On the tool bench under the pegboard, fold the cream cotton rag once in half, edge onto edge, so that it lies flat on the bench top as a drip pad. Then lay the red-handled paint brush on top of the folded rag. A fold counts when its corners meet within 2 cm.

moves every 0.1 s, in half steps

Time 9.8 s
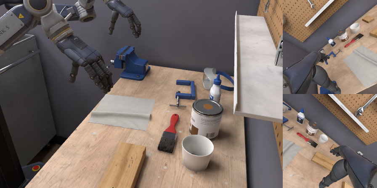C531 R468583406500600500595500469096t515488623i521606624m504606625r487607622l472604602e391569368 L485579507500600500405500531096t515512623i521394624m504394625r487393622l472396602e432571574

R498498500 L498498500
R498504500 L498504500
R496516500e500518500 L496516500e502518498
R496532500e500534500 L496532500e502534498
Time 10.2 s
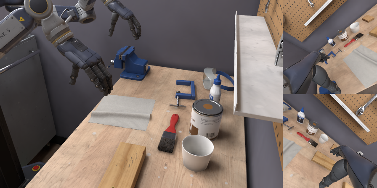C531 R467586406500600500595500469096t515488623i521606624m504606625r487607622l472604602e391571368 L485582507500600500405500531096t515512623i521394624m504394625r487393622l472396602e432573574

R498544500e502546502 L498544500e502544498
R498550500e500552500 L498550500e500550498
R498548500e500548500 L498548500e500548498
R498542500e500542500 L496540500e500542498
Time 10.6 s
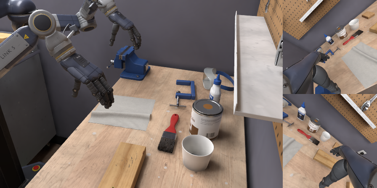C531 R468596406500600500595500469096t515488623i521606624m504606625r487607622l472604602e391581368 L485592507500600500405500531096t515512623i521394624m504394625r487393622l472396602e432583574

R496532500e500534500 L496532500e502534498
R496534500e500536500 L498534500e502534498
R498536498e502538500 L498536500e502536498
R498528500e504534502 L498526498e504532496
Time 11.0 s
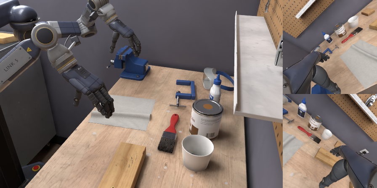C531 R468605406500600500595500469096t515488623i521606624m504606625r487607622l472604602e391590368 L485600507500600500405500531096t515512623i521394624m504394625r487393622l472396602e432591574

L498510498
R496500500 L496500500
hold
hold
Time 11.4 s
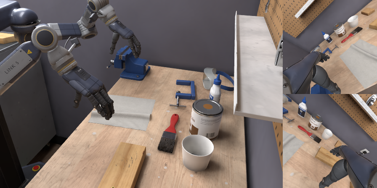C531 R467605406500600500595500469096t515488623i521606624m504606625r487607622l472604602e391592368 L485601507500600500405500531096t515512623i521394624m504394625r487393622l472396602e432593574

hold
hold
Li499500500m500505500r500501500
Li497500500m500529496r500518501l500505503
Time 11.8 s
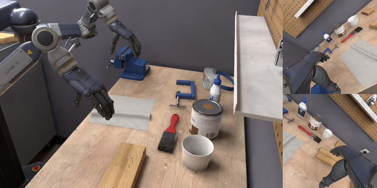C531 R468605406500600500595500469096t515488623i521606624m504606625r487607622l472604602e391592368 L485601507500600500405500531096t515512623i520394624m504398625r488394622l472396602e432593574

Li496500500m501553477r501548490l503533506
Li496500500m502552460r502562461l507560489
Li497500500m502530456r502543450l507557460
Lm501510472r501517458l502528455
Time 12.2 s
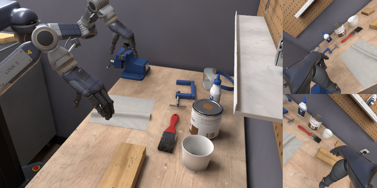C531 R467605406500600500595500469096t515488623i521606624m504606625r487607622l472604602e391592368 L485601507500600500405500531072t515512623i516395624m506455581r489459578l478462579e432593574

Lm500501489l500505470
Lm500501497r500500494l500498489
Lr501500498
Ri499500500m500495500r500499500 Ll501500498
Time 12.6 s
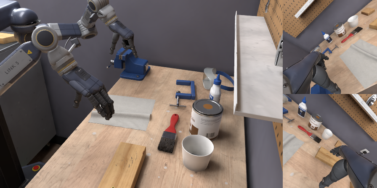C531 R467605406500600500595500469096t515488623i521606624m504606625r487607622l472604602e391592368 L485601507500600500405500531071t515512623i515396624m506457575r490460567l478461560e432593574

Ri497500500m500471496r500482501l500495503 Lr500500499
Ri495500500m501447477r501452490l503467506
Rm502448460r502438461l507440489
Ri497500500m502470456r502457450l507443460
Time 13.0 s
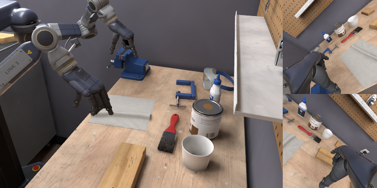C531 R467605406500600500595500469073t515488623i516604624m505548594r489546597l477554601e391592368 L485601507500600500405500531071t515512623i515396624m506457575r490460566l479461560e432593574

Rm501490472l502472455
Rm500499489r501498481
Rm500499497l500502489
R500500502t500503501i500493502r500500495 L498500498t500497501i500503501
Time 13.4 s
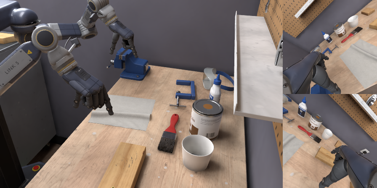C531 R468605406500600500595500469072t515488623i515605624m506544575r490540568l478539561e391592368 L485601507500600500405500531071t515512623i515396624m506457575r490460566l479461560e432593574

R503506516502498500500t500511501i500484501 L500506494t500489501i500512501
R509514532502494500500t500511501i500485501 L503516488498500500500t500489501
R512520543502492498500t500512500i500490499 L505522482496500502500t500487500i500511500
R514522549504492498500t500511500i500489500 L505524480496502502500t500489500i500510500
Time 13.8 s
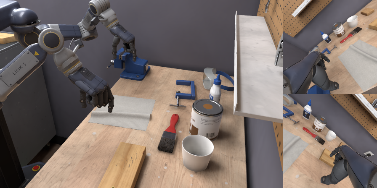C531 R470609414500600502596500473049t515502624i515587625m506543575r490540566l478539560e394594371 L486605504499600498405499531049t515498624i515410626m506457575r490460566l479461560e433595573

R514522551504490500500t500513500i500487500 L505524480496502502500t500488500i500512500
R514522549504490500500t500513500i500487500 L503524480t500487500i500511500
R514522549504492498500t500511500i500490500e517508519 L503526480496500500500t500489500i500511500
R514524549504492498500t500510500i500495500 L505526480496500500500t500490500
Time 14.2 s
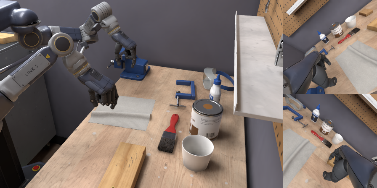C531 R474614425500600505598501480026t515517624i515572625m506543575r490540566l478539560e398596375 L488611499498600495405500532028t515483624i516425626m506457575r490460566l479461560e434600571

R512526547504492500500t500505500i500499500 L505530482496500502500t500492500i500506500
R512530545504492500500t501506499i501490498m500500499r500500499l501500499 L505534482t500499500i500505499e500516494
R512534543504492498500t500501500i500498500m500501500r500500499 L503538484498502502500t501487497i502518496m500500498r500499498l500500498
R510536539504492498500t500506499i500494499m500500499 L501540484t500500499i500501500m500499500r500499500l501500500
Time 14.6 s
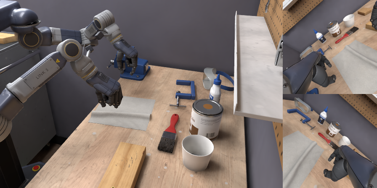C531 R477621435500600508599501486019t516522624i516567625m506544574r490540566l479539559e402600380 L489619496496600493406498533011t516474623i517438624m506457573r490460565l479461559e434604569

R508540536504494498500t501520495i502484495m500500497r500500498l500500498 L503546484496500500500t501487497i501510497m500500498r500500499l500500499
R509544532502494498500t500502500i500499500m500500501r500500501l500499500 L503550486t499504501i498492501m500500501r500500501l500500501
R507548528502494500500t500495502i499508502m500500501r500500501l500500501 L503552488498500500500
R507548524502496500500t499490503m500500502l500500501 L500554490t499506502r500500501e490528498
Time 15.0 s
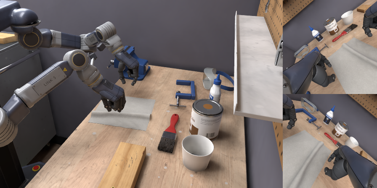C531 R480632442499600509600501491014t516526624i516567625m506543574r490540566l479539559e403606384 L490631492496600491406499533016t515475624i515432625m506457574r490460566l478461559e432612568

R505544520502496498500 L500550492498500500500i500497501e490524500
R503538518e500518508 L500542492
R502522510502498500500e500508504 L498524494
L496508498
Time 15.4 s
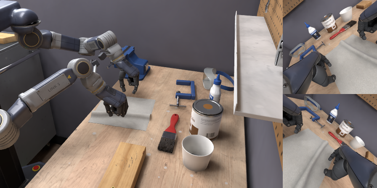C531 R481639446499599511600502493018t515524625i515570625m506543574r490540566l478539560e403609386 L490639491496599491406499533018t515476625i516430625m506457574r490460566l478461559e430616568

L498500500500500500500
hold
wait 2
L496496498
R496498498
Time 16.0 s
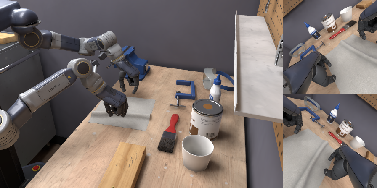C531 R481638446499599511600501493018t515524625i515570625m506543574r490540566l478539560e403609386 L490639491496599491406499533018t515476625i516430625m506457574r490460566l478461559e430616568

L496496500
hold
hold
hold
R498516500 L498518498
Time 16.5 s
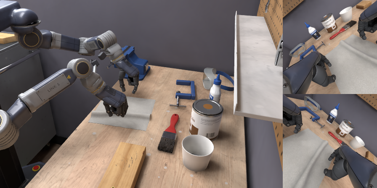C531 R481638445499599511600501493018t515524625i515570625m506543574r490540566l478539560e403609386 L490638491496599491406499533018t515476625i516430625m506457574r490460566l478461559e430616568

R498534500 L498536498
R498538498 L498536498
R498530498 L498526498
R496514500 L498514500
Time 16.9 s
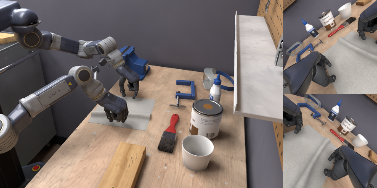C531 R481646445499599511600501493018t515524625i515570625m506543574r490540566l478539560e401614386 L490646491495599491406499533018t515476625i516430625m506457574r490460566l478461559e428621568

R496502500 L496504500
hold
hold
R498500498 L498500500
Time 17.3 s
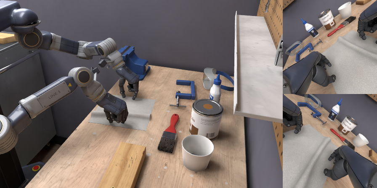C531 R480646445499599511600501493018t515524625i515570625m506543574r490540566l478539560e401614386 L490646491496599491406499533018t515476625i516430625m506457574r490460566l478461559e428621568

R498502498 L500502500
hold
R498500500
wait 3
R498500500i499500500 L496500498
R498502500 L496502498
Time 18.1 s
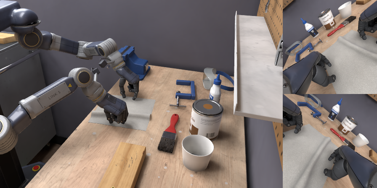C531 R481647445499599511600501493018t515524625i515570625m506543574r490540566l478539560e401614386 L490647491496599491406499533018t515476625i516430625m506457574r490460566l478461559e428621568

hold
L498502500i499500500
Ri500501500
Li499501500
Rt500506500i500496500 Lt501495500i500504500
Rt500507500 Li500505500
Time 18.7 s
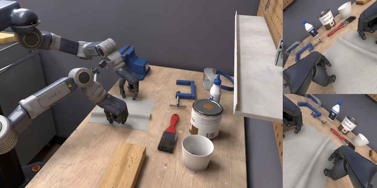C531 R481647445500599511600501493016t515525625i515569625m506543574r490540566l478539560e401614386 L490647491496599490406499533017t515475625i515430625m506457574r490460566l478461559e427622568

Ri500495500 Lt500495500i500505500
Rt500506500i500494500 Lt500495500i500506500
Rt500506500 Lt500495500i501506500
Rt500506500i501494500 Lt500495500i501506500
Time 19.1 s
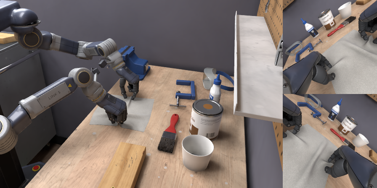C531 R481647445500599511600501493005t515533625i515563626m506543574r490540566l478539560e401614386 L490647491496599490406499533007t515469625i515437626m506457574r490460566l478461559e427622568

Rt500506500i501494500 Lt500495500i501506500
Rt500506500i501494500 Lt499495500i500506500
Rt500506500i501494500 Lt500495500i501506500
Rt500507499i501494500 Lt500494500i501506500
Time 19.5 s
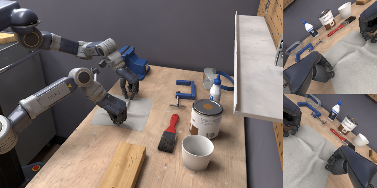C531 R481647445500599511600501493000t515540625i516557626m506543574r490540566l478539560e401614386 L490647491496599490406499533000t515464625i516443626m506457574r490460566l478461559e428622568

Rt500507499i501494499 Lt500494499i501507499
Ri501493498 Lt500494499i501507498
Rt500506498 Lt500494500i501507498
Rt501513495i502486495m500500498r500500498l501500498
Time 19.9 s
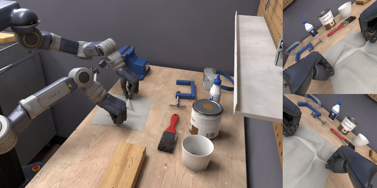C531 R481647445500599511600501493000t515541626i517556626m506543574r490540566l478539560e401614386 L490647491496599490406499533000t515460625i517449625m506457574r490460566l478461559e428622568

Rt501520491i503478491m500500497r500500497 Lt500494499
Rt502523490i504476490m500500497r500500497l501500497 Lt500493497
Rm500500497r500500497 Lt501485494i502513495m500500497r500500498l501500498
Rm500500497r500500497l501500497 Lt502479491i503520491r500500497
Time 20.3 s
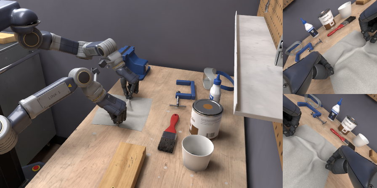C531 R481647446500599511600501493000t515540625i516554626m506543571r490540563l479539557e401614386 L490647491496599491406499533000t515458625i517449626m506457574r490460566l479461559e428621568

R496500498m500500497r500500497 L498498500t503478491i504521491m500500497r500500497l501499497
R496482492500504498500m500500497r500500497l500500498 L500482504500498498500t503478491i503521490m500500497r500500497
R494462490500508496500m500500497r500501497l500500498e504478492 L500460508498494496500m500500497r500500497l501500498
R494450490498508496500m500500497l500500498 L498450510498492496500m500500497r500500497l500500498
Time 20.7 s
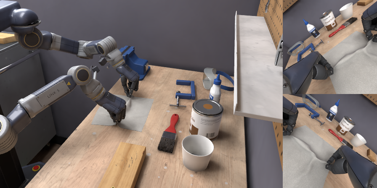C531 R480643444501599511599500490000t515540625i516554626m506544567r490540559l479539554e401612385 L491643492497599490405500531000t513457625i517450625m506456569r490460562l479460556e428620568

R494452492498506496500m500500497r500501498l500501498 L498452508500494496500m500500497r500500497l500500498e512472505
R496470496500504498500 L498470504500496498500m500500497r500500497l500500498
Rm500501498r500501499l500501499 Lt504484494i502515494m500500497r500499497l500499498
R498498500l500501499 Lm500499498
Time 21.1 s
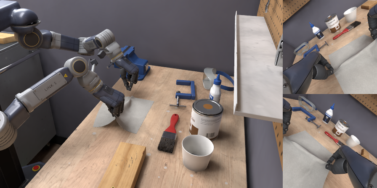C531 R480637443503599510599498486000t515540625i516554626m506544564r490541557l479540552e402609384 L491636493499599490404502528000t513457625i517449626m506456566r490460558l479460553e429616569

Rm500501499r499501499 Lt503485494i502515494l500499499
Rr499501499l500501499 Lt503489496i502511496m500499498r500499499l500499499
Lt502495498i501504499l500499499
R496500500r500501499 Lt502497498i501502499m500500502r500499501l500500501
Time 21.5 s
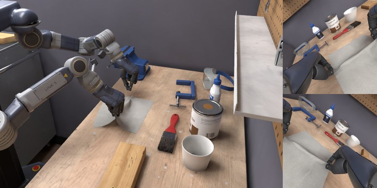C531 R480636443503599510599498486000t515540625i516554626m506545563r490542556l478542551e402609384 L491637493499599490404502528000t513459625i517449626m506455563r490458557l478458552e429616569

Lm500501505r500500503l501501503
Rr500501500 Lm500501505r500501504l501501504
Lt501497499i500498500m500501505r500501504l501501504
Li500498500m500500504r500501504l500501503
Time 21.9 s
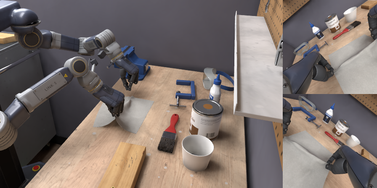C531 R480637443503599510599498486000t515540625i516554626m506545563r490543556l478542551e402609384 L491637493499599490404502528000t513461624i518450625m506457570r490459562l479460556e429616569

Lm500500503l500501502
Lm500500502
Lr500500501l500500501
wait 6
Lt501497499
hold
hold
hold
Lt501496498
hold
Lt501495499i500499500
Lt501494499i501500500m500500499r500500499l501500499
Lm500500498r499500498l501500498
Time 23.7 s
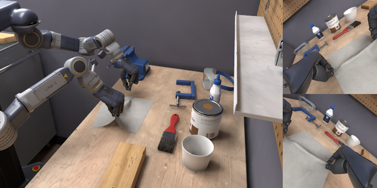C531 R480637443503599510599498486000t515540625i516554626m506545563r490543556l478542551e402609384 L491637493499599490404502528000t514461624i519451625m506457571r490460563l479461557e429616569

Lt501496498i500498500
Lt501497498r499500500l500500499
Lt501497499m500500501r500500501l500500501
Lt501495499i500500499m500500501
Lm500500499r500499499l500500499
Lt501497499i500497501m500500499l500500499
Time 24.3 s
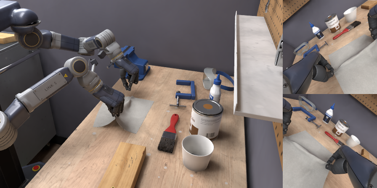C531 R480637443503599510599498486000t515540625i516554626m506545563r490543556l478542551e402609384 L491637493499599490404502528000t514461624i518451625m506457571r490459563l478460557e429616569

L498502496500502500500t501507500i499487502m500500501r500500501l500500501
L498506494500502502500t501517500i499477502m500500503r500501503
L498508492500504502500t500519500i498477500m500500504
L496508492502504502500t500513500i498486499r500500502l501500502
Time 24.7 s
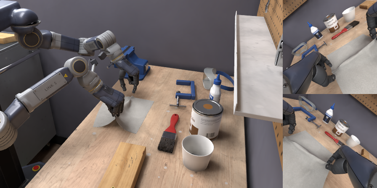C531 R480637443503599510599498486000t515540625i516554626m506545563r490543556l478542551e402609384 L491638492497599490405501530019t514477624i517429627m506457574r490460565l478461558e430617569

L496508490502504502500t500505500i498495499
L496510490500504502500i499500499
L496510490500504502500t500499500
L498516494500504502500
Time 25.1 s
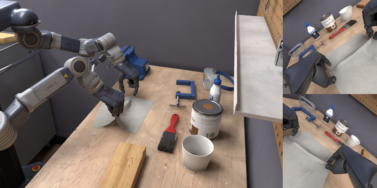C531 R480637443503599510599498486000t515540625i516554626m506545563r490543556l478542551e402609384 L490641490495599490406499533022t514480624i515428626m506457575r490460566l479461560e430618567

L498526496
L498528500
L498526500
L498516500t500499500
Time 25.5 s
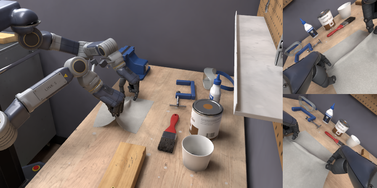C531 R480637443503599510599498486000t515540625i516554626m506545563r490543556l478542551e402609384 L491647490495599490406499533022t514479624i515428625m506457575r490460566l479461560e428621567

hold
L496502500t501499500i500502500
Lt501493499i500508499m500500498r500500499l500500499
Lt501487498i501514497m500500497r500500497l500500497
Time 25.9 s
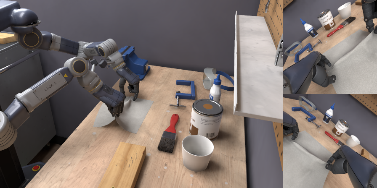C531 R480637443503599510599498486000t515540625i516554626m506545563r490543556l478542551e402609384 L491647490495599490406499533015t515475624i515432625m506457573r490460565l479461559e428622567

Lt501482496i502519495m500500497
Lt501484495i502516495m500500497r500500497l501500497
Lt501488497i501511497m500500497r500500497l501499498
Lt501492498m500500497l501499498
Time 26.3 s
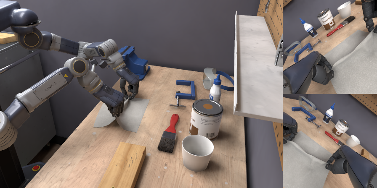C531 R480637443503599510599498486000t515540625i516554626m506545563r490543556l478542551e402609384 L490647490495599490406498533000t516461621i517446622m506457569r490460561l479460555e428622567

L498490500i501507498m500500497r500500497l500500498
L498480500500498498500t501490497i502509497m500500497l500500498
L498470502500496496500t501489497i502510497m500500497r500499497l500500498e508484502
L498462504i502511496m500500497l500499498e510478504
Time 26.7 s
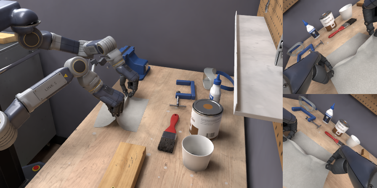C531 R480637443503599510599498486000t515540625i516554626m506545563r490543556l478542551e402609384 L491643490497599490405500532000t516461622i517446623m507457566r490459558l479460553e429620567

L500462504500496498500t501488496i501512496r500499498l500499498e510480502
L498464504498494498500t501487495m500499498r500499498e508484500
L498474504i502513495l500499499
L498488502500498498500t501486495m500499499r500499499
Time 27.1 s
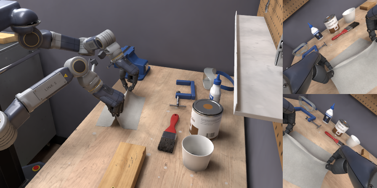C531 R480637443503599510599498486000t515540625i516554626m506545563r490543556l478542551e402609384 L491636491498599489404501529000t516461622i517447623m507456563r490458556l478458551e430616568

Li502513495r499498499
hold
Lt501485494i502514494
hold
L500506498i503514494
L502516496
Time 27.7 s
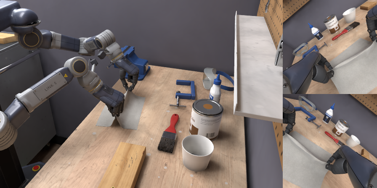C531 R480637443503599510599498486000t515540625i516554626m506545563r490543556l478542551e402609384 L491637491499599490404502528000t516461623i517447624m507455563r490457556l478458551e430617568

L502522494
L502524494t501484494
L504524494
L504522494
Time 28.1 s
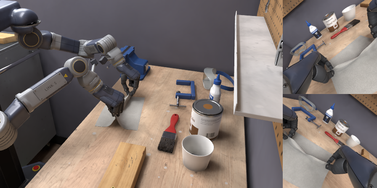C531 R480637443503599510599498486000t515540625i516554626m506545563r490543556l478542551e402609384 L492642490499599489404502529000t517461623i519447624m507455563r489457556l478458551e430619567

L502516496
hold
hold
L496498500
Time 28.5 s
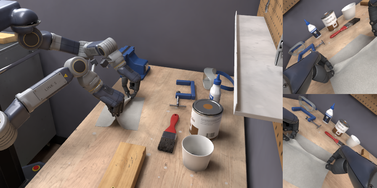C531 R480637443503599510599498486000t515540625i516554626m506545563r490543556l478542551e402609384 L493645490499599490404502529000t517461623i519447624m507455563r489457556l478458551e429621566

Lt500488495i500511495m500500501r500501501l500501501
Lt499499499i498500499m500501505r500500503l500500503
Lt499512501i497487501m500502508r500502505l501502506
Lt499515502i497484502m500501506r500502508l501502507
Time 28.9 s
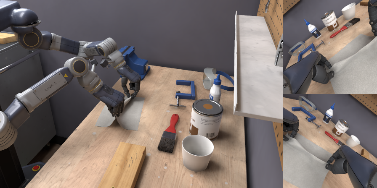C531 R480637443503599510599498486000t515540625i516554626m506545563r490543556l478542551e402609384 L493645490499599490404502529003t516466623i516440624m507457569r490458560l478460555e429621566

Lt499515502i498485502
Lt500507501i499494501m500500502r500501505l501501503
Lt500502500i500498500m500500502r500500502
Lm500500502
Lm500500502
hold
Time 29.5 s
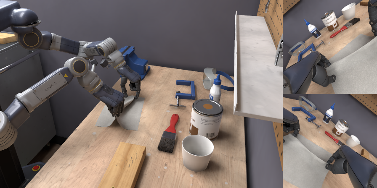C531 R480637443503599510599498486000t515540625i516554626m506545563r490543556l478542551e402609384 L493645490499599490404502529018t515476624i515430626m507457573r490460566l479461560e429621566

L498488500m500499502
L498474500
L498466498e512478503
L498466498
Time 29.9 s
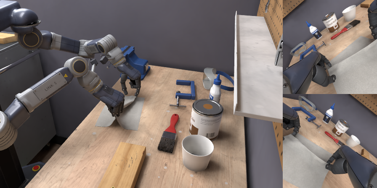C531 R480637443503599510599498486000t515540625i516554626m506545563r490543556l478542551e402609384 L493640490499599489404502528018t515476624i515430626m507456575r490460566l479461560e431618567

L498474498
hold
hold
hold
L496498500
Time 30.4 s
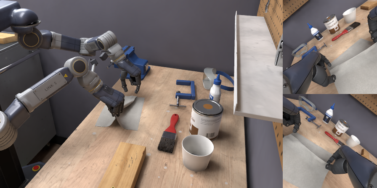C531 R480637443503599510599498486000t515540625i516554626m506545563r490543556l478542551e402609384 L493637490499599490404502529018t515476624i515430626m507456575r490460566l479461560e432616566

L500498498
L518500495498504496500
L537504488498506492500
L555508483496508490500
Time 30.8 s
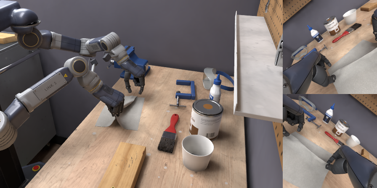C531 R480637443503599510599498486000t515540625i516554626m506545563r490543556l478542551e402609384 L499638488502599488405506532018t515476624i515430626m507456575r490460566l479461560e433616565

L561512479495510488500e513502479
L547524484496506490500
L526534491498504492500
L510534496
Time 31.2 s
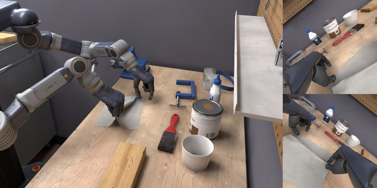C531 R480637443503599510599498486000t515540625i516554626m506545563r490543556l478542551e402609384 L509644485507599486407512536018t515476624i515430626m507456575r490460566l479461560e434618561

L502524498
L506512492500502500500
L517502487500506500500
L523502485500508500500
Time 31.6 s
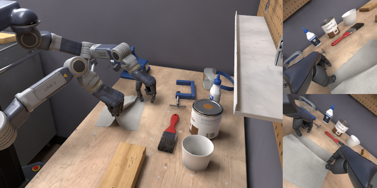C531 R480636443503599510599498486000t515540625i516554626m506545563r490543556l478542551e402609384 L511646483507599486409512539019t515477624i515430626m507456575r490460566l479461560e434620560

L523502485500506500500
L521502483500506498500
L521502483500508498500
L521502481500508500500
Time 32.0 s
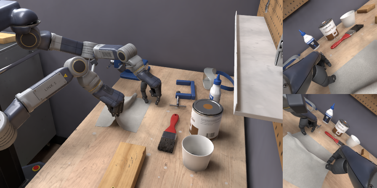C531 R480637443503599510599498486000t515540625i516554626m506545563r490543556l478542551e402609384 L516646480506599486411512544019t515477624i515430626m507456575r490460566l479461560e437618555

L523502481500508500500e517486477
L521502481500508500500e515486479
L519502481500508498500e513492477
L517502481498508498500t500499500e511496476
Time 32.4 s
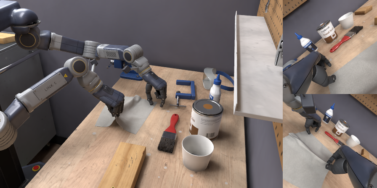C531 R480637443503599510599498486000t515540625i516554626m506545563r490543556l478542551e402609384 L521646475505599485414512549019t515477624i515430626m507456575r490460566l479461560e441615551

L515498483498506500500e511492478
L508482490500504500500
L496466498
L469462511502498502500
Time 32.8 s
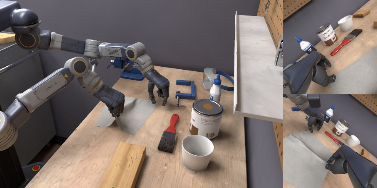C531 R480637443503599510599498486000t515540625i516554626m506545563r490543556l478542551e402609384 L522642474504599485415512551018t515476624i515430626m507456575r490460566l479461560e443612549

L447468524504494506500t500501500
L430482533504492508500e482500543
L422496536504492508500e476506547
L420502536506492510500e474510543
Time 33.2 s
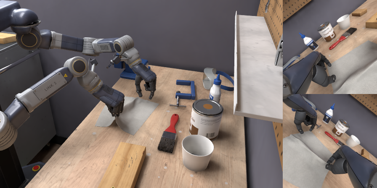C531 R480636443503599510599498486000t515540625i516554626m506545563r490543556l478542551e402609384 L507639482500599488411505546019t515477624i515430626m507456575r490460566l479461560e438613558

L424502533506492510500e476508535
L439502525506494508500
L457500518504496506500
L478500509
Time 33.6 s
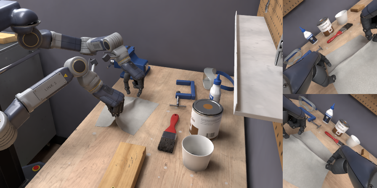C531 R480637443503599510599498486000t515540625i516554626m506545563r490543556l478542551e402609384 L495639487496599491409500542019t515477624i515430626m507456575r490460566l479461560e433614565

hold
L498500498500500502500
L498498498
L498500500
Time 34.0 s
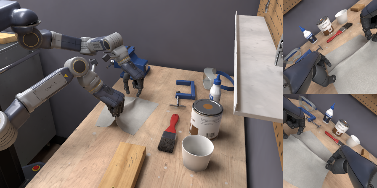C531 R480637443503599510599498486000t515540625i516554626m506545563r490543556l478542551e402609384 L495640487495599491409499542019t515477624i515430626m507456575r490460566l479461560e433615565

L500510502500500498500
L502522504
L504526502498500498500
L504526502
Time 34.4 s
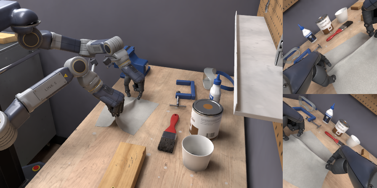C531 R480637443503599510599498486000t515540625i516554626m506545563r490543556l478542551e402609384 L496644488496599490409500542019t515477624i515430626m507456575r490460566l479461560e432617566

L500522502500500498500
L498514502
hold
hold
L498502498
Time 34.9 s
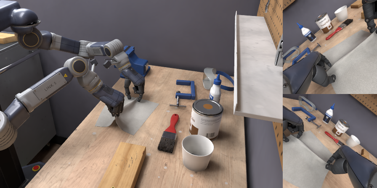C531 R480637443503599510599498486000t515540625i516554626m506545563r490543556l478542551e402609384 L496647488496599490409501542018t515476624i515430626m507456575r490460566l479461560e430620566

hold
Lt500495500i500505500
hold
Li500506500
Lt500496500i500506500
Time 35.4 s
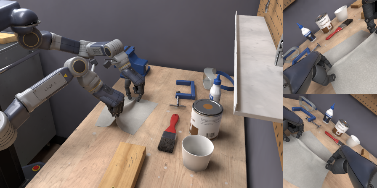C531 R480637443503599510599498486000t515540625i516554626m506545563r490543556l478542551e402609384 L496647488496599490409501542012t515473624i515434626m507456575r490460566l479461560e431619566

Lt500496500i500506500
Lt500496500i501506500
Lt500496500i501506500
Lt500496500i501506500
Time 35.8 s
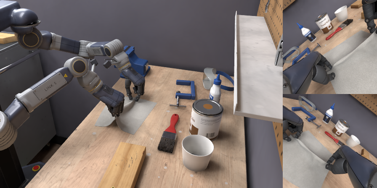C531 R480637443503599510599498486000t515540625i516554626m506545563r490543556l478542551e402609384 L496647488497599490409501542005t515469624i516441626m507456575r490460566l479461560e430619566

Lt500495500i501506500
Lt500495500i501507499
Lt500495500i501507499
Lt499495500i500506499
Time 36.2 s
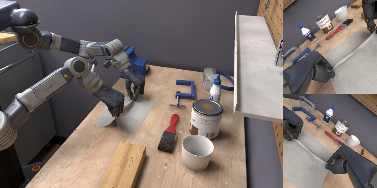C531 R480637443503599510599498486000t515540625i516554626m506545563r490543556l478542551e402609384 L496647488497599490409501542000t516464625i517448626m507456575r490460566l479461560e430620566

Lt499494500
Lt500493499i501505498
Lt500491498i501507498m499500499
Lt501483494i503515494m500500497r500500498l500500498
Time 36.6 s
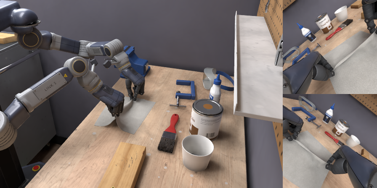C531 R480637443503599510599498486000t515540625i516554626m506545563r490543556l478542551e402609384 L496647488496599490409501542000t515463626i517449625m506456575r490460566l479461560e431619566

Lt502475491i504522490r500500497
Lt502475490i503524489m500500497l501500497
Lm500500497r500500497
Lm500500497r500500497l501499497
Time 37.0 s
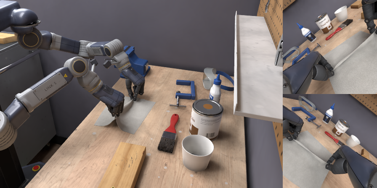C531 R480637443503599510599498486000t515540625i516554626m506545563r490543556l478542551e402609384 L496647488496599490409501542000t514462625i517449625m506456570r490460563l479461557e431619565

Lm500500497
Lm500500497r500500497l500500498
Lm500500497l500500498
Lm500500497r500499497l500500498
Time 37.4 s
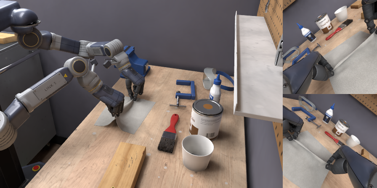C531 R480637443503599510599498486000t515540625i516554626m506545563r490543556l478542551e402609384 L496647488496599490409501542000t514462625i517449625m506456567r490460559l479461554e431619565

L498500502m500500497l500499498
L498490502r500499498
L498478502500498500500m500499498r500499499l500499499e506484504
L498468502r500499499l500499499
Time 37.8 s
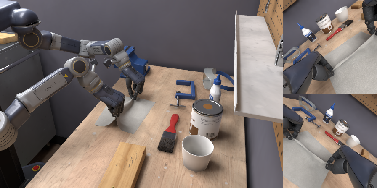C531 R480637443503599510599498486000t515540625i516554626m506545563r490543556l478542551e402609384 L496645488496599490409501542000t514462625i517449625m506456564r490459557l478459552e431618566

L496462504500498498500r500499499l500499499
L496462502498498498500r500499499
L498466504
L498480502500498500500r499499500
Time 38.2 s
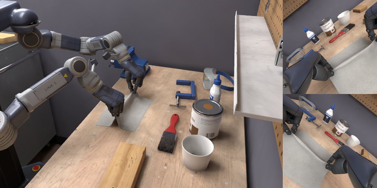C531 R480637443503599510599498486000t515540625i516554626m506545563r490543556l478542551e402609384 L496637489497599489408502540000t514462625i517449625m506455563r490458556l478458551e432615567

hold
hold
hold
R498496500500502498500 L498496500
R504480498500506498500 L504480496500500498500
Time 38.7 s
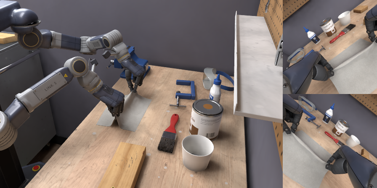C531 R480636443504599510599498486000t515540625i516554626m506545563r490543556l478542551e402609384 L496636489497599490408502540000t514462625i517449625m506455563r489457556l478458551e433614566

R512462495500510498500 L512460495
R518448493500514498500 L518448493500500498500e523464487
R518442491498514498500 L518444491498502498500e523460487
R516442493498510498500 L516442493498502496500
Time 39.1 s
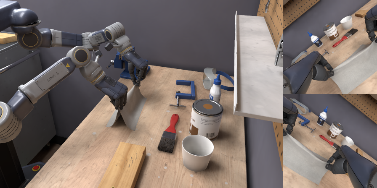C531 R484626442506599509597497477000t515540625i516554626m506545563r490543556l478542551e406603387 L500626488499599489408503540000t514462625i517449625m506455563r489457556l478458551e437607564

R514448493500506496500 L514446493
R510454494 L510452494
R506460494 L508460494498500498500
R504476496498500498500 L502476496
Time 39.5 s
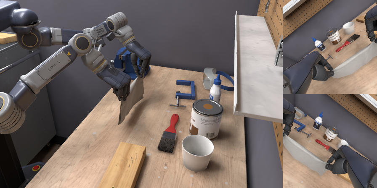C531 R487616441508599509597495474000t515540625i516554626m506545563r490543556l478542551e408597389 L503616487500599488409505541000t514462625i517449625m506455563r489457556l478458551e440601562

hold
L498498500
hold
hold
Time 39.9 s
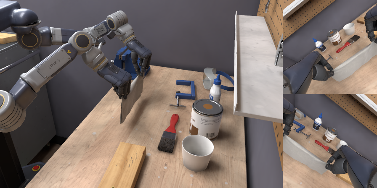C531 R488615441508599508596494474000t515540625i516554626m506545563r490543556l478542551e408597389 L504615487501599488409505540000t514462625i517449625m506455563r489457556l478458551e440601562

hold
R496498500
hold
hold
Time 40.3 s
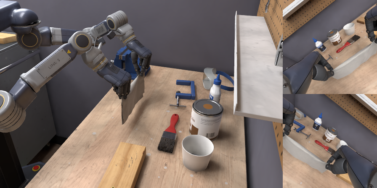C531 R487615441508599508596494474000t515540625i516554626m506545563r490543556l478542551e408597389 L504615487501599488409505540000t514462625i517449625m506455563r489457556l478458551e440601562

hold
hold
hold
hold
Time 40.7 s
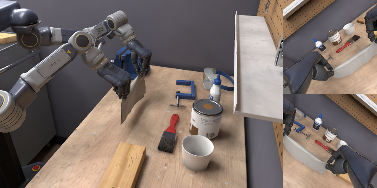C531 R487615441508599508596494474000t515540625i516554626m506545563r490543556l478542551e408597389 L504615486501599488409505540000t514462625i517449625m506455563r489457556l478458551e440601562

hold
hold
hold
hold
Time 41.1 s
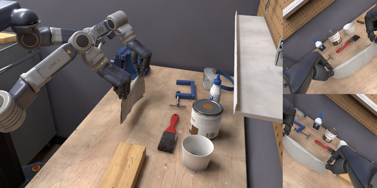C531 R487615441508599508596494474000t515540625i516554626m506545563r490543556l478542551e408597389 L504615487501599488409505540000t514462625i517449626m506455563r489457556l478458551e440601562

hold
hold
hold
hold
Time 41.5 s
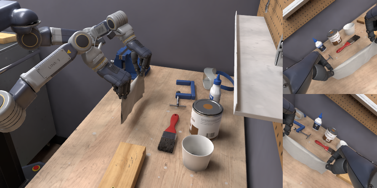C531 R487615441508599508596494474000t515540625i516554626m506545563r490543556l478542551e408597389 L504615487501599488409505540000t514462625i517449626m506455563r489457556l478458551e440601562

hold
hold
hold
hold
hold
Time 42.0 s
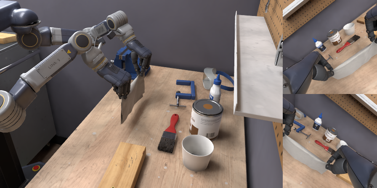C531 R487615441508599508596494474000t515540625i516554626m506545563r490543556l478542551e408597389 L504615487501599488409505540000t514462625i517449626m506455563r489457556l478458551e440601562

hold
R492512500e496502494 L490506502
R484526503 L484514503
R476528507 L480518505500500498500
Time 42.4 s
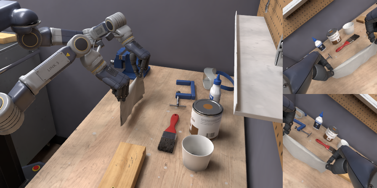C531 R485619442508599508596494474000t515540625i516554626m506545563r490543556l478542551e407598388 L502617487501599488409506540000t514462625i517449626m506455563r489457556l478458551e439602563

R474526507500500496500 L478518507500500496500
R474520507 L482520505498500496500
R474516507498498496500 L490522502498500496500e487516511
R480514505498498496500 L496522500498502496500
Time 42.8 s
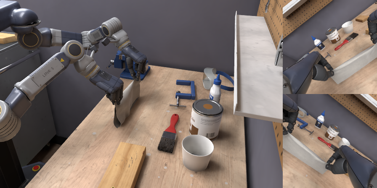C531 R480623443511599508596491475000t515540625i516554626m506545563r490543556l478542551e405602386 L499622488504599487409509540000t514462625i517449626m506455563r489457556l478458551e436607566

R484512503498500496500 L496522500498502496500
R484514503498500492500 L490522502496502492500
R480518505497498488500 L482522505495502488500
R472522507497498484500 L474526509493502484500
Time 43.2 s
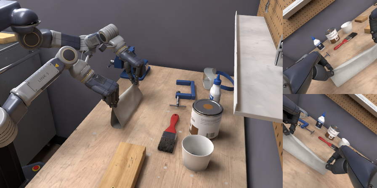C531 R477627444519598506596483476000t515540625i516554626m506545563r490543556l478542551e403606384 L497627489511598483411517542000t514462625i517449626m506455563r489457556l478458551e431613569

R466528508495496478500 L467530513491502482500
R461534510493496474500e473534481 L461534514489504477500
R459536512493496472500e471536481 L457536514487504473500
R457536512493496470500e467542484 L455536514485504471500e397580515
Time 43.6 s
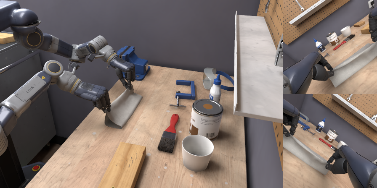C531 R470635447538592502591463480000t515540625i516554626m506545563r490543556l478542551e397614380 L489635492528592474417537541000t514462625i517449626m506455563r489457556l478458551e415629574

R457536512493496470500e464546488 L455536514485506471500
R461534512495494470500e464542490 L459532514487506473500
R465530510495494472500e468534491 L465526510487504475500
R480516505497498482500 L480514505491502484500
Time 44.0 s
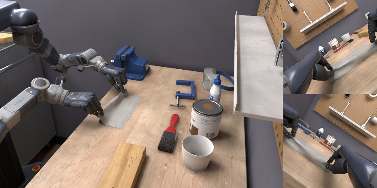C531 R462642449557582500581444485000t515540625i516554626m506545563r490543556l478542551e390623378 L482641494545582464427557539000t514462625i517449626m506455563r489457556l478458551e390644574

hold
R500500500
hold
hold
L496498500
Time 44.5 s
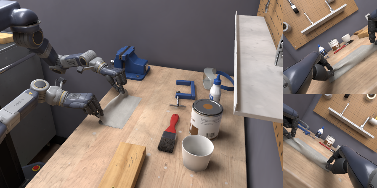C531 R463642450558582500581443485000t515540625i516554626m506545563r490543556l478542551e389624378 L482642494545581463428557539000t514462625i517449626m506455563r489457556l478458551e388645573

hold
L496500500
hold
hold
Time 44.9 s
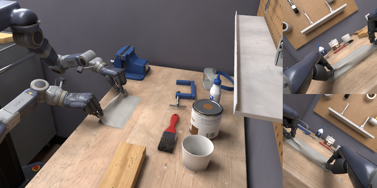C531 R463642450558582500581443485000t515540625i516554626m506545563r490543556l478542551e389624378 L482642494545581463428557539000t514462625i517449626m506455563r489457556l478458551e387645573

hold
R490498502 L490498502
R484498503 L482498505
R482500505 L478498507
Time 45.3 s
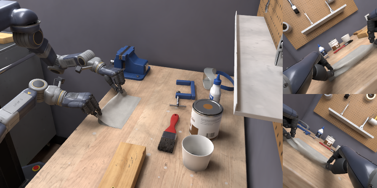C531 R461641450558582500581443485000t515540625i516554626m506545563r490543556l478542551e389624378 L480642495545581463428557539000t514462625i517449626m506455563r489457556l478458551e386645573

R482500505 L478498507
R484498505 L480498505
R486498503 L482500503
R490498502 L488500503
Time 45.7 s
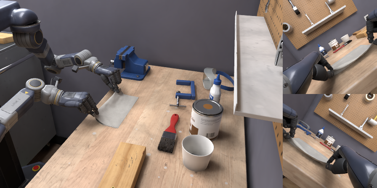C531 R458641451558582500581443485000t515540625i516554626m506545563r490543556l478542551e389625379 L476642496545581463428557539000t514462625i517449626m506455563r489457556l478458551e381645574

hold
L498498500
hold
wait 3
L500500500
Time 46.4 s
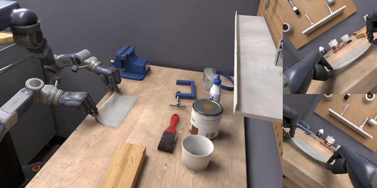C531 R458641451558582500581443485000t515540625i516554626m506545563r490543556l478542551e388625379 L476642496545581463428557539000t514462625i517449626m506455563r489457556l478458551e380645574

hold
hold
hold
R494502502 L490502504
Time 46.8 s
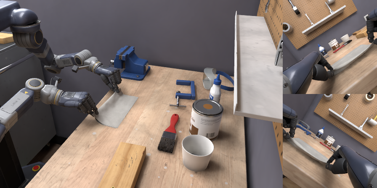C531 R458641451558582500581443485000t515540625i516554626m506545563r490543556l478542551e388625379 L476642496545581463428557539000t514462625i517449626m506455563r489457556l478458551e381645574

R490504504 L482506505
R490502502 L486504503
hold
hold
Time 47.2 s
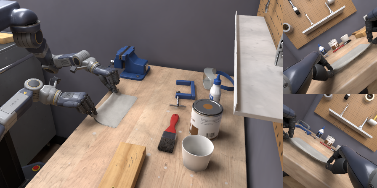C531 R456642452558582500581443485000t515540625i516554626m506545563r490543556l478542551e388626379 L474643497545581463428557539000t514462625i517449626m506455563r489457556l478458551e378645575

hold
L498500500
R498498500
Rt502520492i504480492m500500501r500500501l500500501 Lt503479492i504520491m500500501l500500501
R496498500t501507496i502493496m500499505r500498503 L496498500t502491496i501506497m500501505r500501504l501501503
Rt500492499i499507499m500499509r500497506l501498505 Lt502506499i499488501m500502508r501504506l501502507
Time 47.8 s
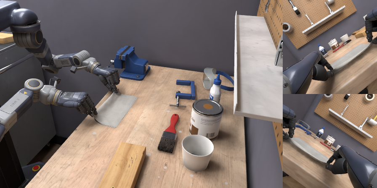C531 R456642452558582500581443485000t515539625i516554626m506544565r490542557l478542551e388626379 L474643497545581463428557539000t514462625i516448626m506455564r490457557l478459552e377645575

Rt500487499i499513499m500499506r500498508l501497507 Lt501511499i498484500m500500506r500501505l501502505
Rt500486500i499514500l501498506 Lt501513500i498484499m500499504r500500502
Rt500492500i499508500m500500502r500500504 Lt500508500i499492499m500500502r500500502l500500502
Rl500500502 Li500498500m500500502r500500502
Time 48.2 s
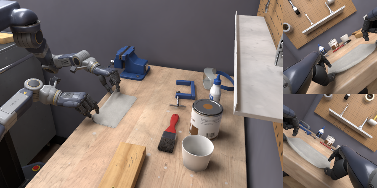C531 R456642452558582500581443485014t515527624i515567625m506544571r490540565l479539558e388626379 L474643497545581463428557539014t515473624i515432625m507456571r490459562l478461557e377645575

Rm500500502 Lm500500502r500500502
Rm500500502 Li500501500r500500502l501500501
R496500500t500501500 L496500500t500499500m500500502r500500502
R488498503 L488498503i500501500
R474496509e504500502 L474496509r500500501l500500501
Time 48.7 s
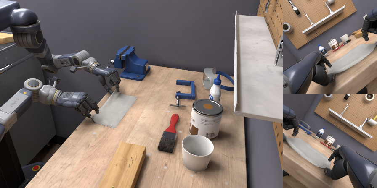C531 R455642452558582500581443485014t515527624i515567625m506543574r490540566l478539559e388626379 L473643498545581463428557539014t515473624i515433625m507456574r490459566l479461559e376644575

R464484506 L467484517
R462464496500500498500 L471464525
R467454486 L481454527e498454544
R477452483 L491454526
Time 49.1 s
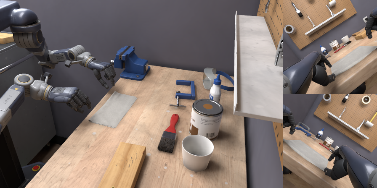C531 R448635451559581500580442485013t515527624i515567625m506543574r490540566l478539559e388625378 L467636503545581463428558539013t515473624i515433625m507456574r490460566l479461560e372638581

R487466487 L497464516
R494484494 L498482506
hold
hold
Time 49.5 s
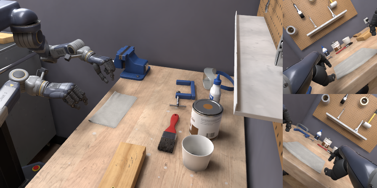C531 R446631450558581500580442485013t515527624i515567625m506543574r490540566l478539559e388624378 L467632505545581463428557539013t515473624i515433625m507456574r490460566l479461560e373634585

hold
R494496492500500502500 L513498483502500502500t500509500i500491500
R493492482500500506500 L530496461502498506500t500518500i500483500
R493488472500500508500e487484477 L547494440501496512500
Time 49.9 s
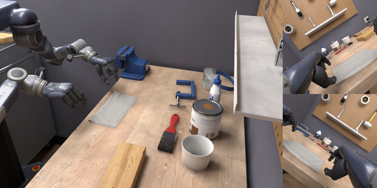C531 R445630447556583500582445485013t515527624i515567625m506543574r490540566l478539559e387624376 L472632499542583464425554539031t515485624i515421626m507456574r490460566l479461560e381637582

R491486468500500508500e483482473 L557492427503496516500t500510500i500491500
R488486465500500510500e479484473 L562492421503496516500
R488484463498500510500 L562490421503494514500
R488482463498500510500 L562488419501494514500e623458444
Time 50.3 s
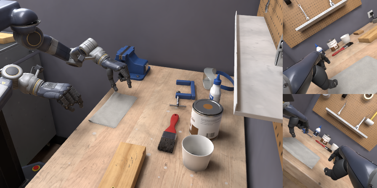C531 R443627440550587499586451486013t515527624i515567625m506543574r490540566l478539559e383620370 L486630482532589468418543537040t515491624i515416626m507456574r490460566l479461560e412634572

R488484465500500510500 L562490419501494514500e611450439
R488484465500500510500 L564490419503496514500
R490484465497500512500 L564490421503496516500
R490484465497500512500 L564492421501494516500
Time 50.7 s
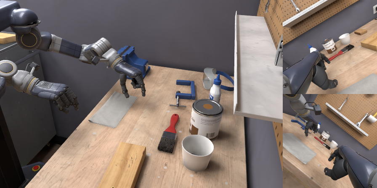C531 R441624432542591498590458487013t515527624i515567625m506543574r490540566l478539559e378617365 L500629464521593471412531535040t515491624i515416626m507456574r490460566l479461560e434623557

R490484465500502510500 L564494421501494514500e562448417
R488486465500502510500 L564498421503496514500e552446412
R488484465500500510500 L564502423503496514500e540454406
R490484465500500510500 L564510423501496514500e531458399
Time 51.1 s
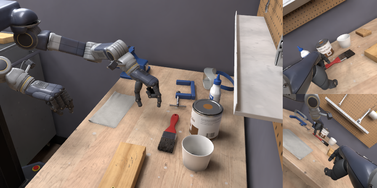C531 R439621424535594498593465486013t515527624i515567625m506543574r490540566l478539559e372614361 L514629446510596473407519532040t515491624i515416626m507456574r490460566l479461560e446612537

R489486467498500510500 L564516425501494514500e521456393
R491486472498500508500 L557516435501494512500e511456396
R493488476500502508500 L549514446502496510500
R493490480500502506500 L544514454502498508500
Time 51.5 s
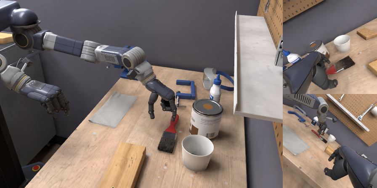C531 R437618417528596497595471486013t515527624i515567625m506543574r490540566l478539559e368612359 L525633432501597475405508529040t515491624i515416626m507456574r490460566l479461560e448602514

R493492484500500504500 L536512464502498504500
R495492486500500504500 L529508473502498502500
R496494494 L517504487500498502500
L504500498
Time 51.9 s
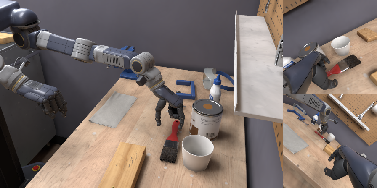C531 R436617415526596497595474486013t515527624i515567625m506543574r490540566l478539559e366611358 L530635426497597476404504529040t515491624i515416626m507456574r490460566l479461560e444593495

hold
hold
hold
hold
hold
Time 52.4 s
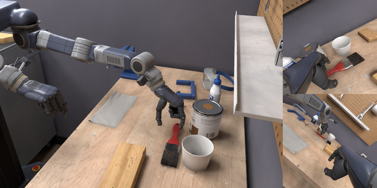C531 R436617415526596497595474486013t515527624i515567625m506543574r490540566l478539559e366611358 L530635426498597475404505528040t515491624i515416626m507456574r490460566l479461560e444593495

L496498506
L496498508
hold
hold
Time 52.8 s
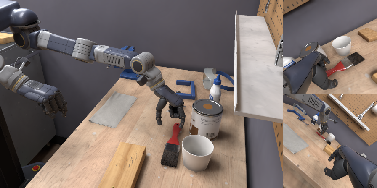C531 R436617415526596497595474486013t515527624i515567625m506543574r490540566l478539559e366611358 L530635427498597475404505528040t515491624i515416626m507456574r490460566l479461560e444594496

R500500502
L496498500498500500500t500506500i500494500
L492502494494498502500t500514500i500486500
L491506488490496504500t500520499i500480498
L489510483486496503500
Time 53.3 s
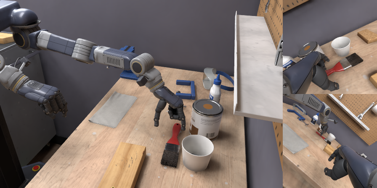C531 R436617415526596497595474486013t515527624i515567625m506543574r490540566l478539559e366611358 L530636424497596471404505527061t515505624i515401625m507456574r490460566l479461560e444595496

R498498502 L489510481486496503500
L489510485486496503500
L489508483486496505500
L491510484486494505500
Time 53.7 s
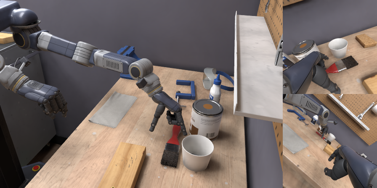C531 R436617415526596497595474486013t515527624i515567625m506543574r490540566l478539559e366611358 L528638420495592461403504523072t515512623i515394624m507456574r490460566l479461560e444598496

L489510481486496503500
L489512485488496503500
L491512488490496504500
L491514488492498502500
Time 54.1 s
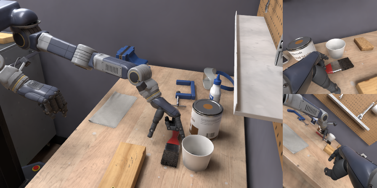C531 R436617415526596497595474486013t515527624i515567625m506543574r490540566l478539559e366611358 L526641415493588453402503520072t515512623i515394624m507456574r490460566l479461560e443601496

L492514490
L492514492498500500500
L492514494
L494516496
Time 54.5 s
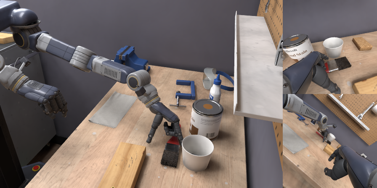C531 R436617415526596497595474486013t515527624i515567625m506543574r490540566l478539559e366611358 L525645412493587451402504519072t515512623i515394624m507456574r490460566l479461560e442602494

L494512496
L494504500
L496500504
hold
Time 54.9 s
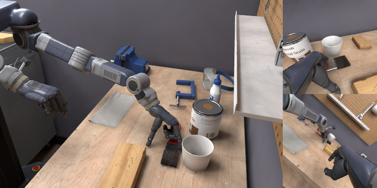C531 R436617415526596497595474486013t515527624i515567625m506543574r490540566l478539559e366611358 L525647411494587451402504519072t515512623i515394624m507456574r490460566l479461560e441602492

hold
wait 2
L496496504
hold
L494496504
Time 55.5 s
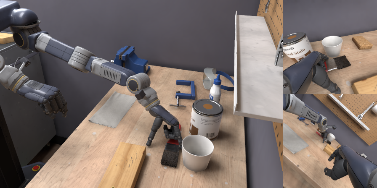C531 R436617415526596497595474486013t515527624i515567625m506543574r490540566l478539559e366611358 L525647411494587451402504519072t515512623i515394624m507456574r490460566l479461560e441602492

hold
L496498504
hold
L496500504496500502500
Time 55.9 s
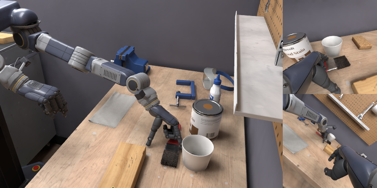C531 R436617415526596497595474486013t515527624i515567625m506543574r490540566l478539559e366611358 L525646411493587450402504519072t515512623i515394624m507456574r490460566l479461560e441602492

L496504504494500504500
L498504506494500504500
L496500504
L496498504
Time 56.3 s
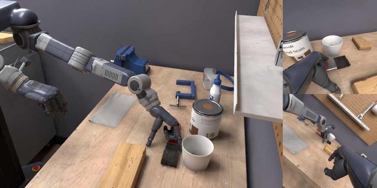C531 R436617415526596497595474486013t515527624i515567625m506543574r490540566l478539559e366611358 L525647411491585448402502519072t515512623i515394624m507456574r490460566l479461560e441603492

hold
Lt500495501i500502500
Lt500491501i500505501
Lt500492501i500505502
Lt500493500i500510501
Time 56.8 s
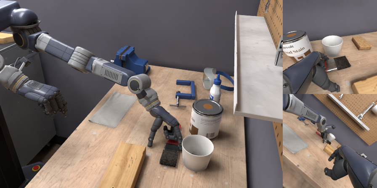C531 R436617415526596497595473486013t515527624i515567625m506543574r490540566l478539559e366611358 L525647411491585448402502519063t515505624i515398625m507456574r490460566l479461560e441602492

Lt500494500i500508501
Lt499494500
Lt499493501i500504500
Lt499492501i500504500
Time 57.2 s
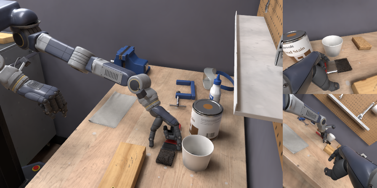C531 R436617415526596497595473486013t515527624i515567625m506543574r490540566l478539559e366611358 L525647411491585448402502519053t516500624i515407626m507456574r490460566l479461560e441602492

Lt499493500i500504500
Lt499495500i500504500
Lt499496500i500504500
Lt499495500i500504500
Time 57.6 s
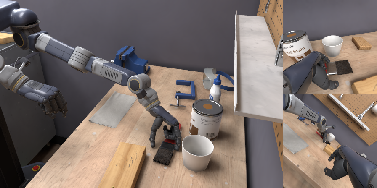C531 R436617415526596497595473486013t515527624i515567625m506543574r490540566l478539559e366611358 L525647411491585448402502519046t517495624i515412626m507456574r490460566l479461560e441602492

Li500504500
Lt498495500i500505500
Lt498496500i500505500
Lt498496500i500505500
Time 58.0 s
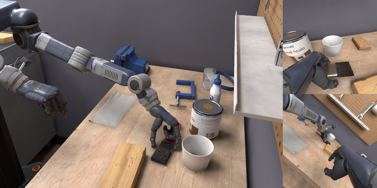C531 R436617415526596497595473486013t515527624i515567625m506543574r490540566l478539559e366611358 L525647411491585448402502519040t517492624i515417626m507456574r490460566l479461560e441602492

Lt498496500i500505500
Lt498496500i500505500
Lt499496500i500505500
Lt499495500i500505500
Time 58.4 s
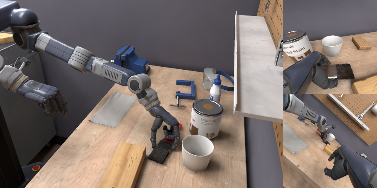C531 R436617415526596497595473486013t515527624i515567625m506543574r490540566l478539559e366611358 L525647411491585448402502519036t517491624i515423626m507456574r490460566l479461560e441602492

Lt499498500i500502500
Lt499487499i501511498m500501498r500500498l500500498
Lt499477497i502520495m500500497r500500497
Lt500472495i503524493m500500497l501500497
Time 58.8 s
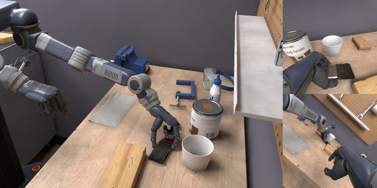C531 R436617415526596497595473486013t515527624i515567625m506543574r490540566l478539559e366611358 L525647411491585448402502519033t517489624i515426625m507456573r490460564l478461558e441602492

Li503523494m500500497r500500497
Lt500471495i503525494m500500497r500500497l501499497
Lm500500497
Li503525493m500500497r500500497l500500498
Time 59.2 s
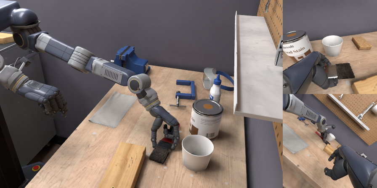C531 R436617415526596497595473486013t515527624i515567625m506543574r490540566l478539559e366611358 L525647411491585448402502519032t517488624i515426625m507456569r490460561l479460555e441602492

Lm500500497l500500498
Lm500500497r500499497l500500498
hold
Lt499472495m500500497r500499498l500499498
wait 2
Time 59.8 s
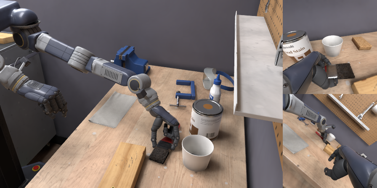C531 R436617415526596497595473486013t515527624i515567625m506543574r490540566l478539559e366611358 L525647411491585448402502519032t517489624i516427625m507456564r490459557l478459552e441602492

L496492504m500499499r499499499l500499499
L496478504
L496466504
L496460504t502472495r500499499
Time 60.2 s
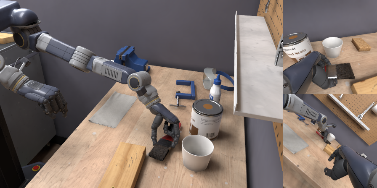C531 R436617415526596497595474486013t515527624i515567625m506543574r490540566l478539559e366611358 L525644411491585448402502519032t515488624i516426625m507455563r490458556l478458551e442602494

L494458508
L493452512
L495456516
L493460516
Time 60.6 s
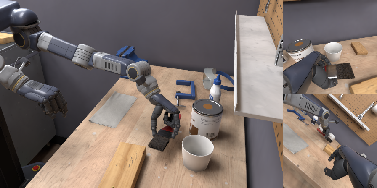C531 R436617415526596497595473486013t515527624i515567625m506543574r490540566l478539559e366611358 L525634413492585448402502519032t516488624i516426625m507455563r490457555l478458551e444601498

L493474512
hold
hold
Lt503472495i502525493
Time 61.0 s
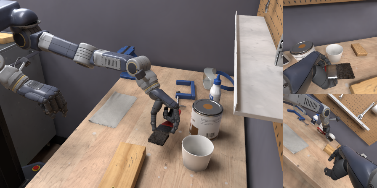C531 R436617415526596497595474486013t515527624i515567625m506543574r490540566l478539559e366611358 L524631414492585448402502519032t516488624i516426625m507455563r490457555l478458551e445601499

hold
hold
L481498519e510512539
L462498538500498500500e515534575
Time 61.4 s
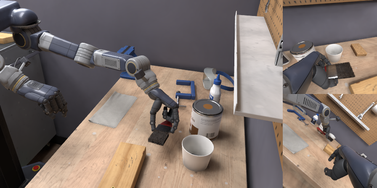C531 R436617415526596497595474486013t515527624i515567625m506543574r490540566l478539559e366611358 L523631415492585448402502519033t518488625i515427625m507455563r490457555l478458551e446602503

L445500556500496500500
L435498563500496500500
L429500569500496500500
L427500571500496500500e486544585
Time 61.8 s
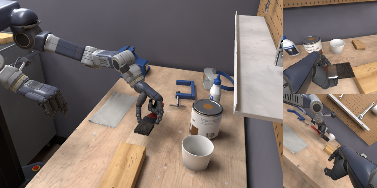C531 R436617415526596497595474486013t515527624i515567625m506543574r490540566l478539559e366611358 L510631428494585447401503516033t518488625i515427625m507455563r490457555l478458551e446613523

L425500573500496500500e480540583
L425500573500496502500e475538573
L425500571502496502500t500472494e471536567
L425500571502496502500e467534563
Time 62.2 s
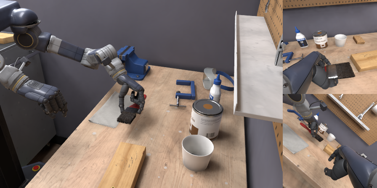C531 R436617415526596497595474486013t515527624i515567625m506543574r490540566l478539559e366611358 L494632444496585447401503512032t518488624i515427625m507455563r490457555l478458551e441622540

L427500573e461536562
L427502571500496500500e457534558
L431514565e452536552
L441526557502498502500e446540544
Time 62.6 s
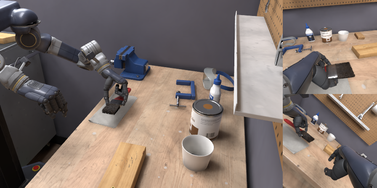C531 R436617415526596497595474486013t515527624i515567625m506543574r490540566l478539559e366611358 L478633458498585447400503509032t518488624i515426625m507455563r490457555l478458551e431630553

L462544538502498502500e449542528
L483558515t499472495e455540514
L494550504e468528505
L498532500e482516501
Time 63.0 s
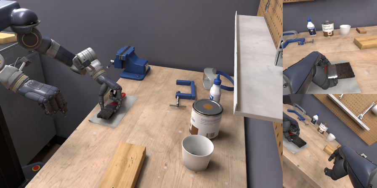C531 R436617415526596497595474486013t515527624i515567625m506543574r490540566l478539559e366611358 L473644463497585447400502508032t517488624i515426625m507455563r490457555l478458551e421638557

L498516500e492508500
Le498502500
hold
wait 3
L500498500
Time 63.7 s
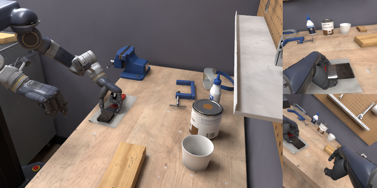C531 R436617415526596497595474486013t515527624i515567625m506543574r490540566l478539559e366611358 L473646463497585447400502508032t516488624i515426625m507455563r490457555l478458551e420639557

L502500500
hold
hold
Lt500476496i503521495
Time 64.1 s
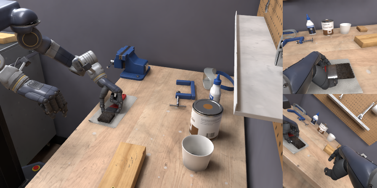C531 R436617415526596497595474486013t515527624i515567625m506543574r490540566l478539559e366611358 L474646463497585447400502508032t516488624i515426625m507455563r490457555l478458551e420639557

Lt500490499i501509498
Lt500501500i500499500
Lt500502500i500498500
Lt500503500i500498500
Lt500503500i500497500
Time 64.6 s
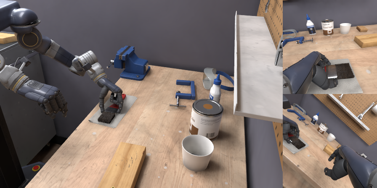C531 R436617415526596497595474486013t515527624i515567625m506543574r490540566l478539559e366611358 L474646463497585447400502508036t516491624i515424625m507455563r490457555l478458551e420639557

Lt500505500i500491500m500501504r500501504l500501503
Lt499501500m500501506
Lm500500506r500502507l501502506
Lt499498500m500500506r500501504l500501503
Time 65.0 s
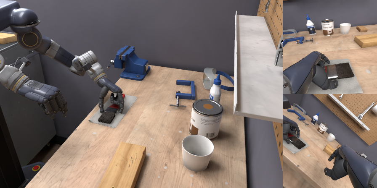C531 R436617415526596497595474486013t515527624i515567625m506543574r490540566l478539559e366611358 L474646463497585447400502508043t515494624i515415625m507456568r490459560l478459554e420639557

L498498500m500500505l500500503
L498486500m500501504r500500502l500500502
L498468500
L494452504r500500502
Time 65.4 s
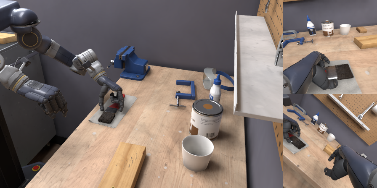C531 R436617415526596497595474486013t515527624i515567625m506543574r490540566l478539559e366611358 L474643463497585447400502508041t515492624i515415625m507457573r490459564l478460558e422638557

L490442510r500500502l501500501
L475438521m500500501e519472513
L460438532e511472523
L456440538l500501501e507476524
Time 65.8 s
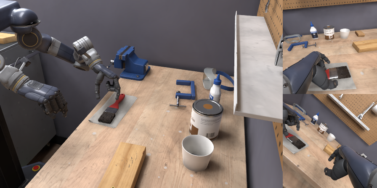C531 R436617415526596497595474486013t515527624i515567625m506543574r490540566l478539559e366611358 L469630467498585447400502508041t515492624i515415625m507457574r490459566l479460559e426632559

L456442538e507476522
L462452532
L473466523
L485482511
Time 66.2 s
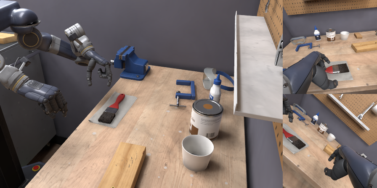C531 R436617415526596497595474486013t515527624i515567625m506543574r490540566l478539559e366611358 L461620474498585447400502508041t515492624i515415625m507457574r490459566l478461560e427628563

L494494504
hold
hold
hold
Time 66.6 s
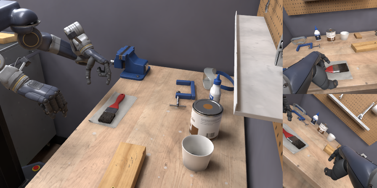C531 R436617415526596497595474486013t515527624i515567625m506543574r490540566l478539559e366611358 L460619475497585447400502508041t515492624i515415625m507457574r490459566l478461560e427627563

hold
hold
hold
hold
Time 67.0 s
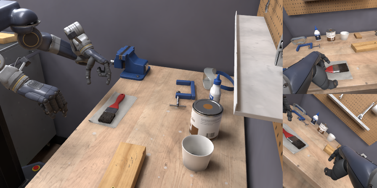C531 R436617415526596497595474486013t515527624i515567625m506543574r490540566l478539559e366611358 L460619475497585447400502508041t515492624i515415625m507457574r490459566l478461560e427627563

done
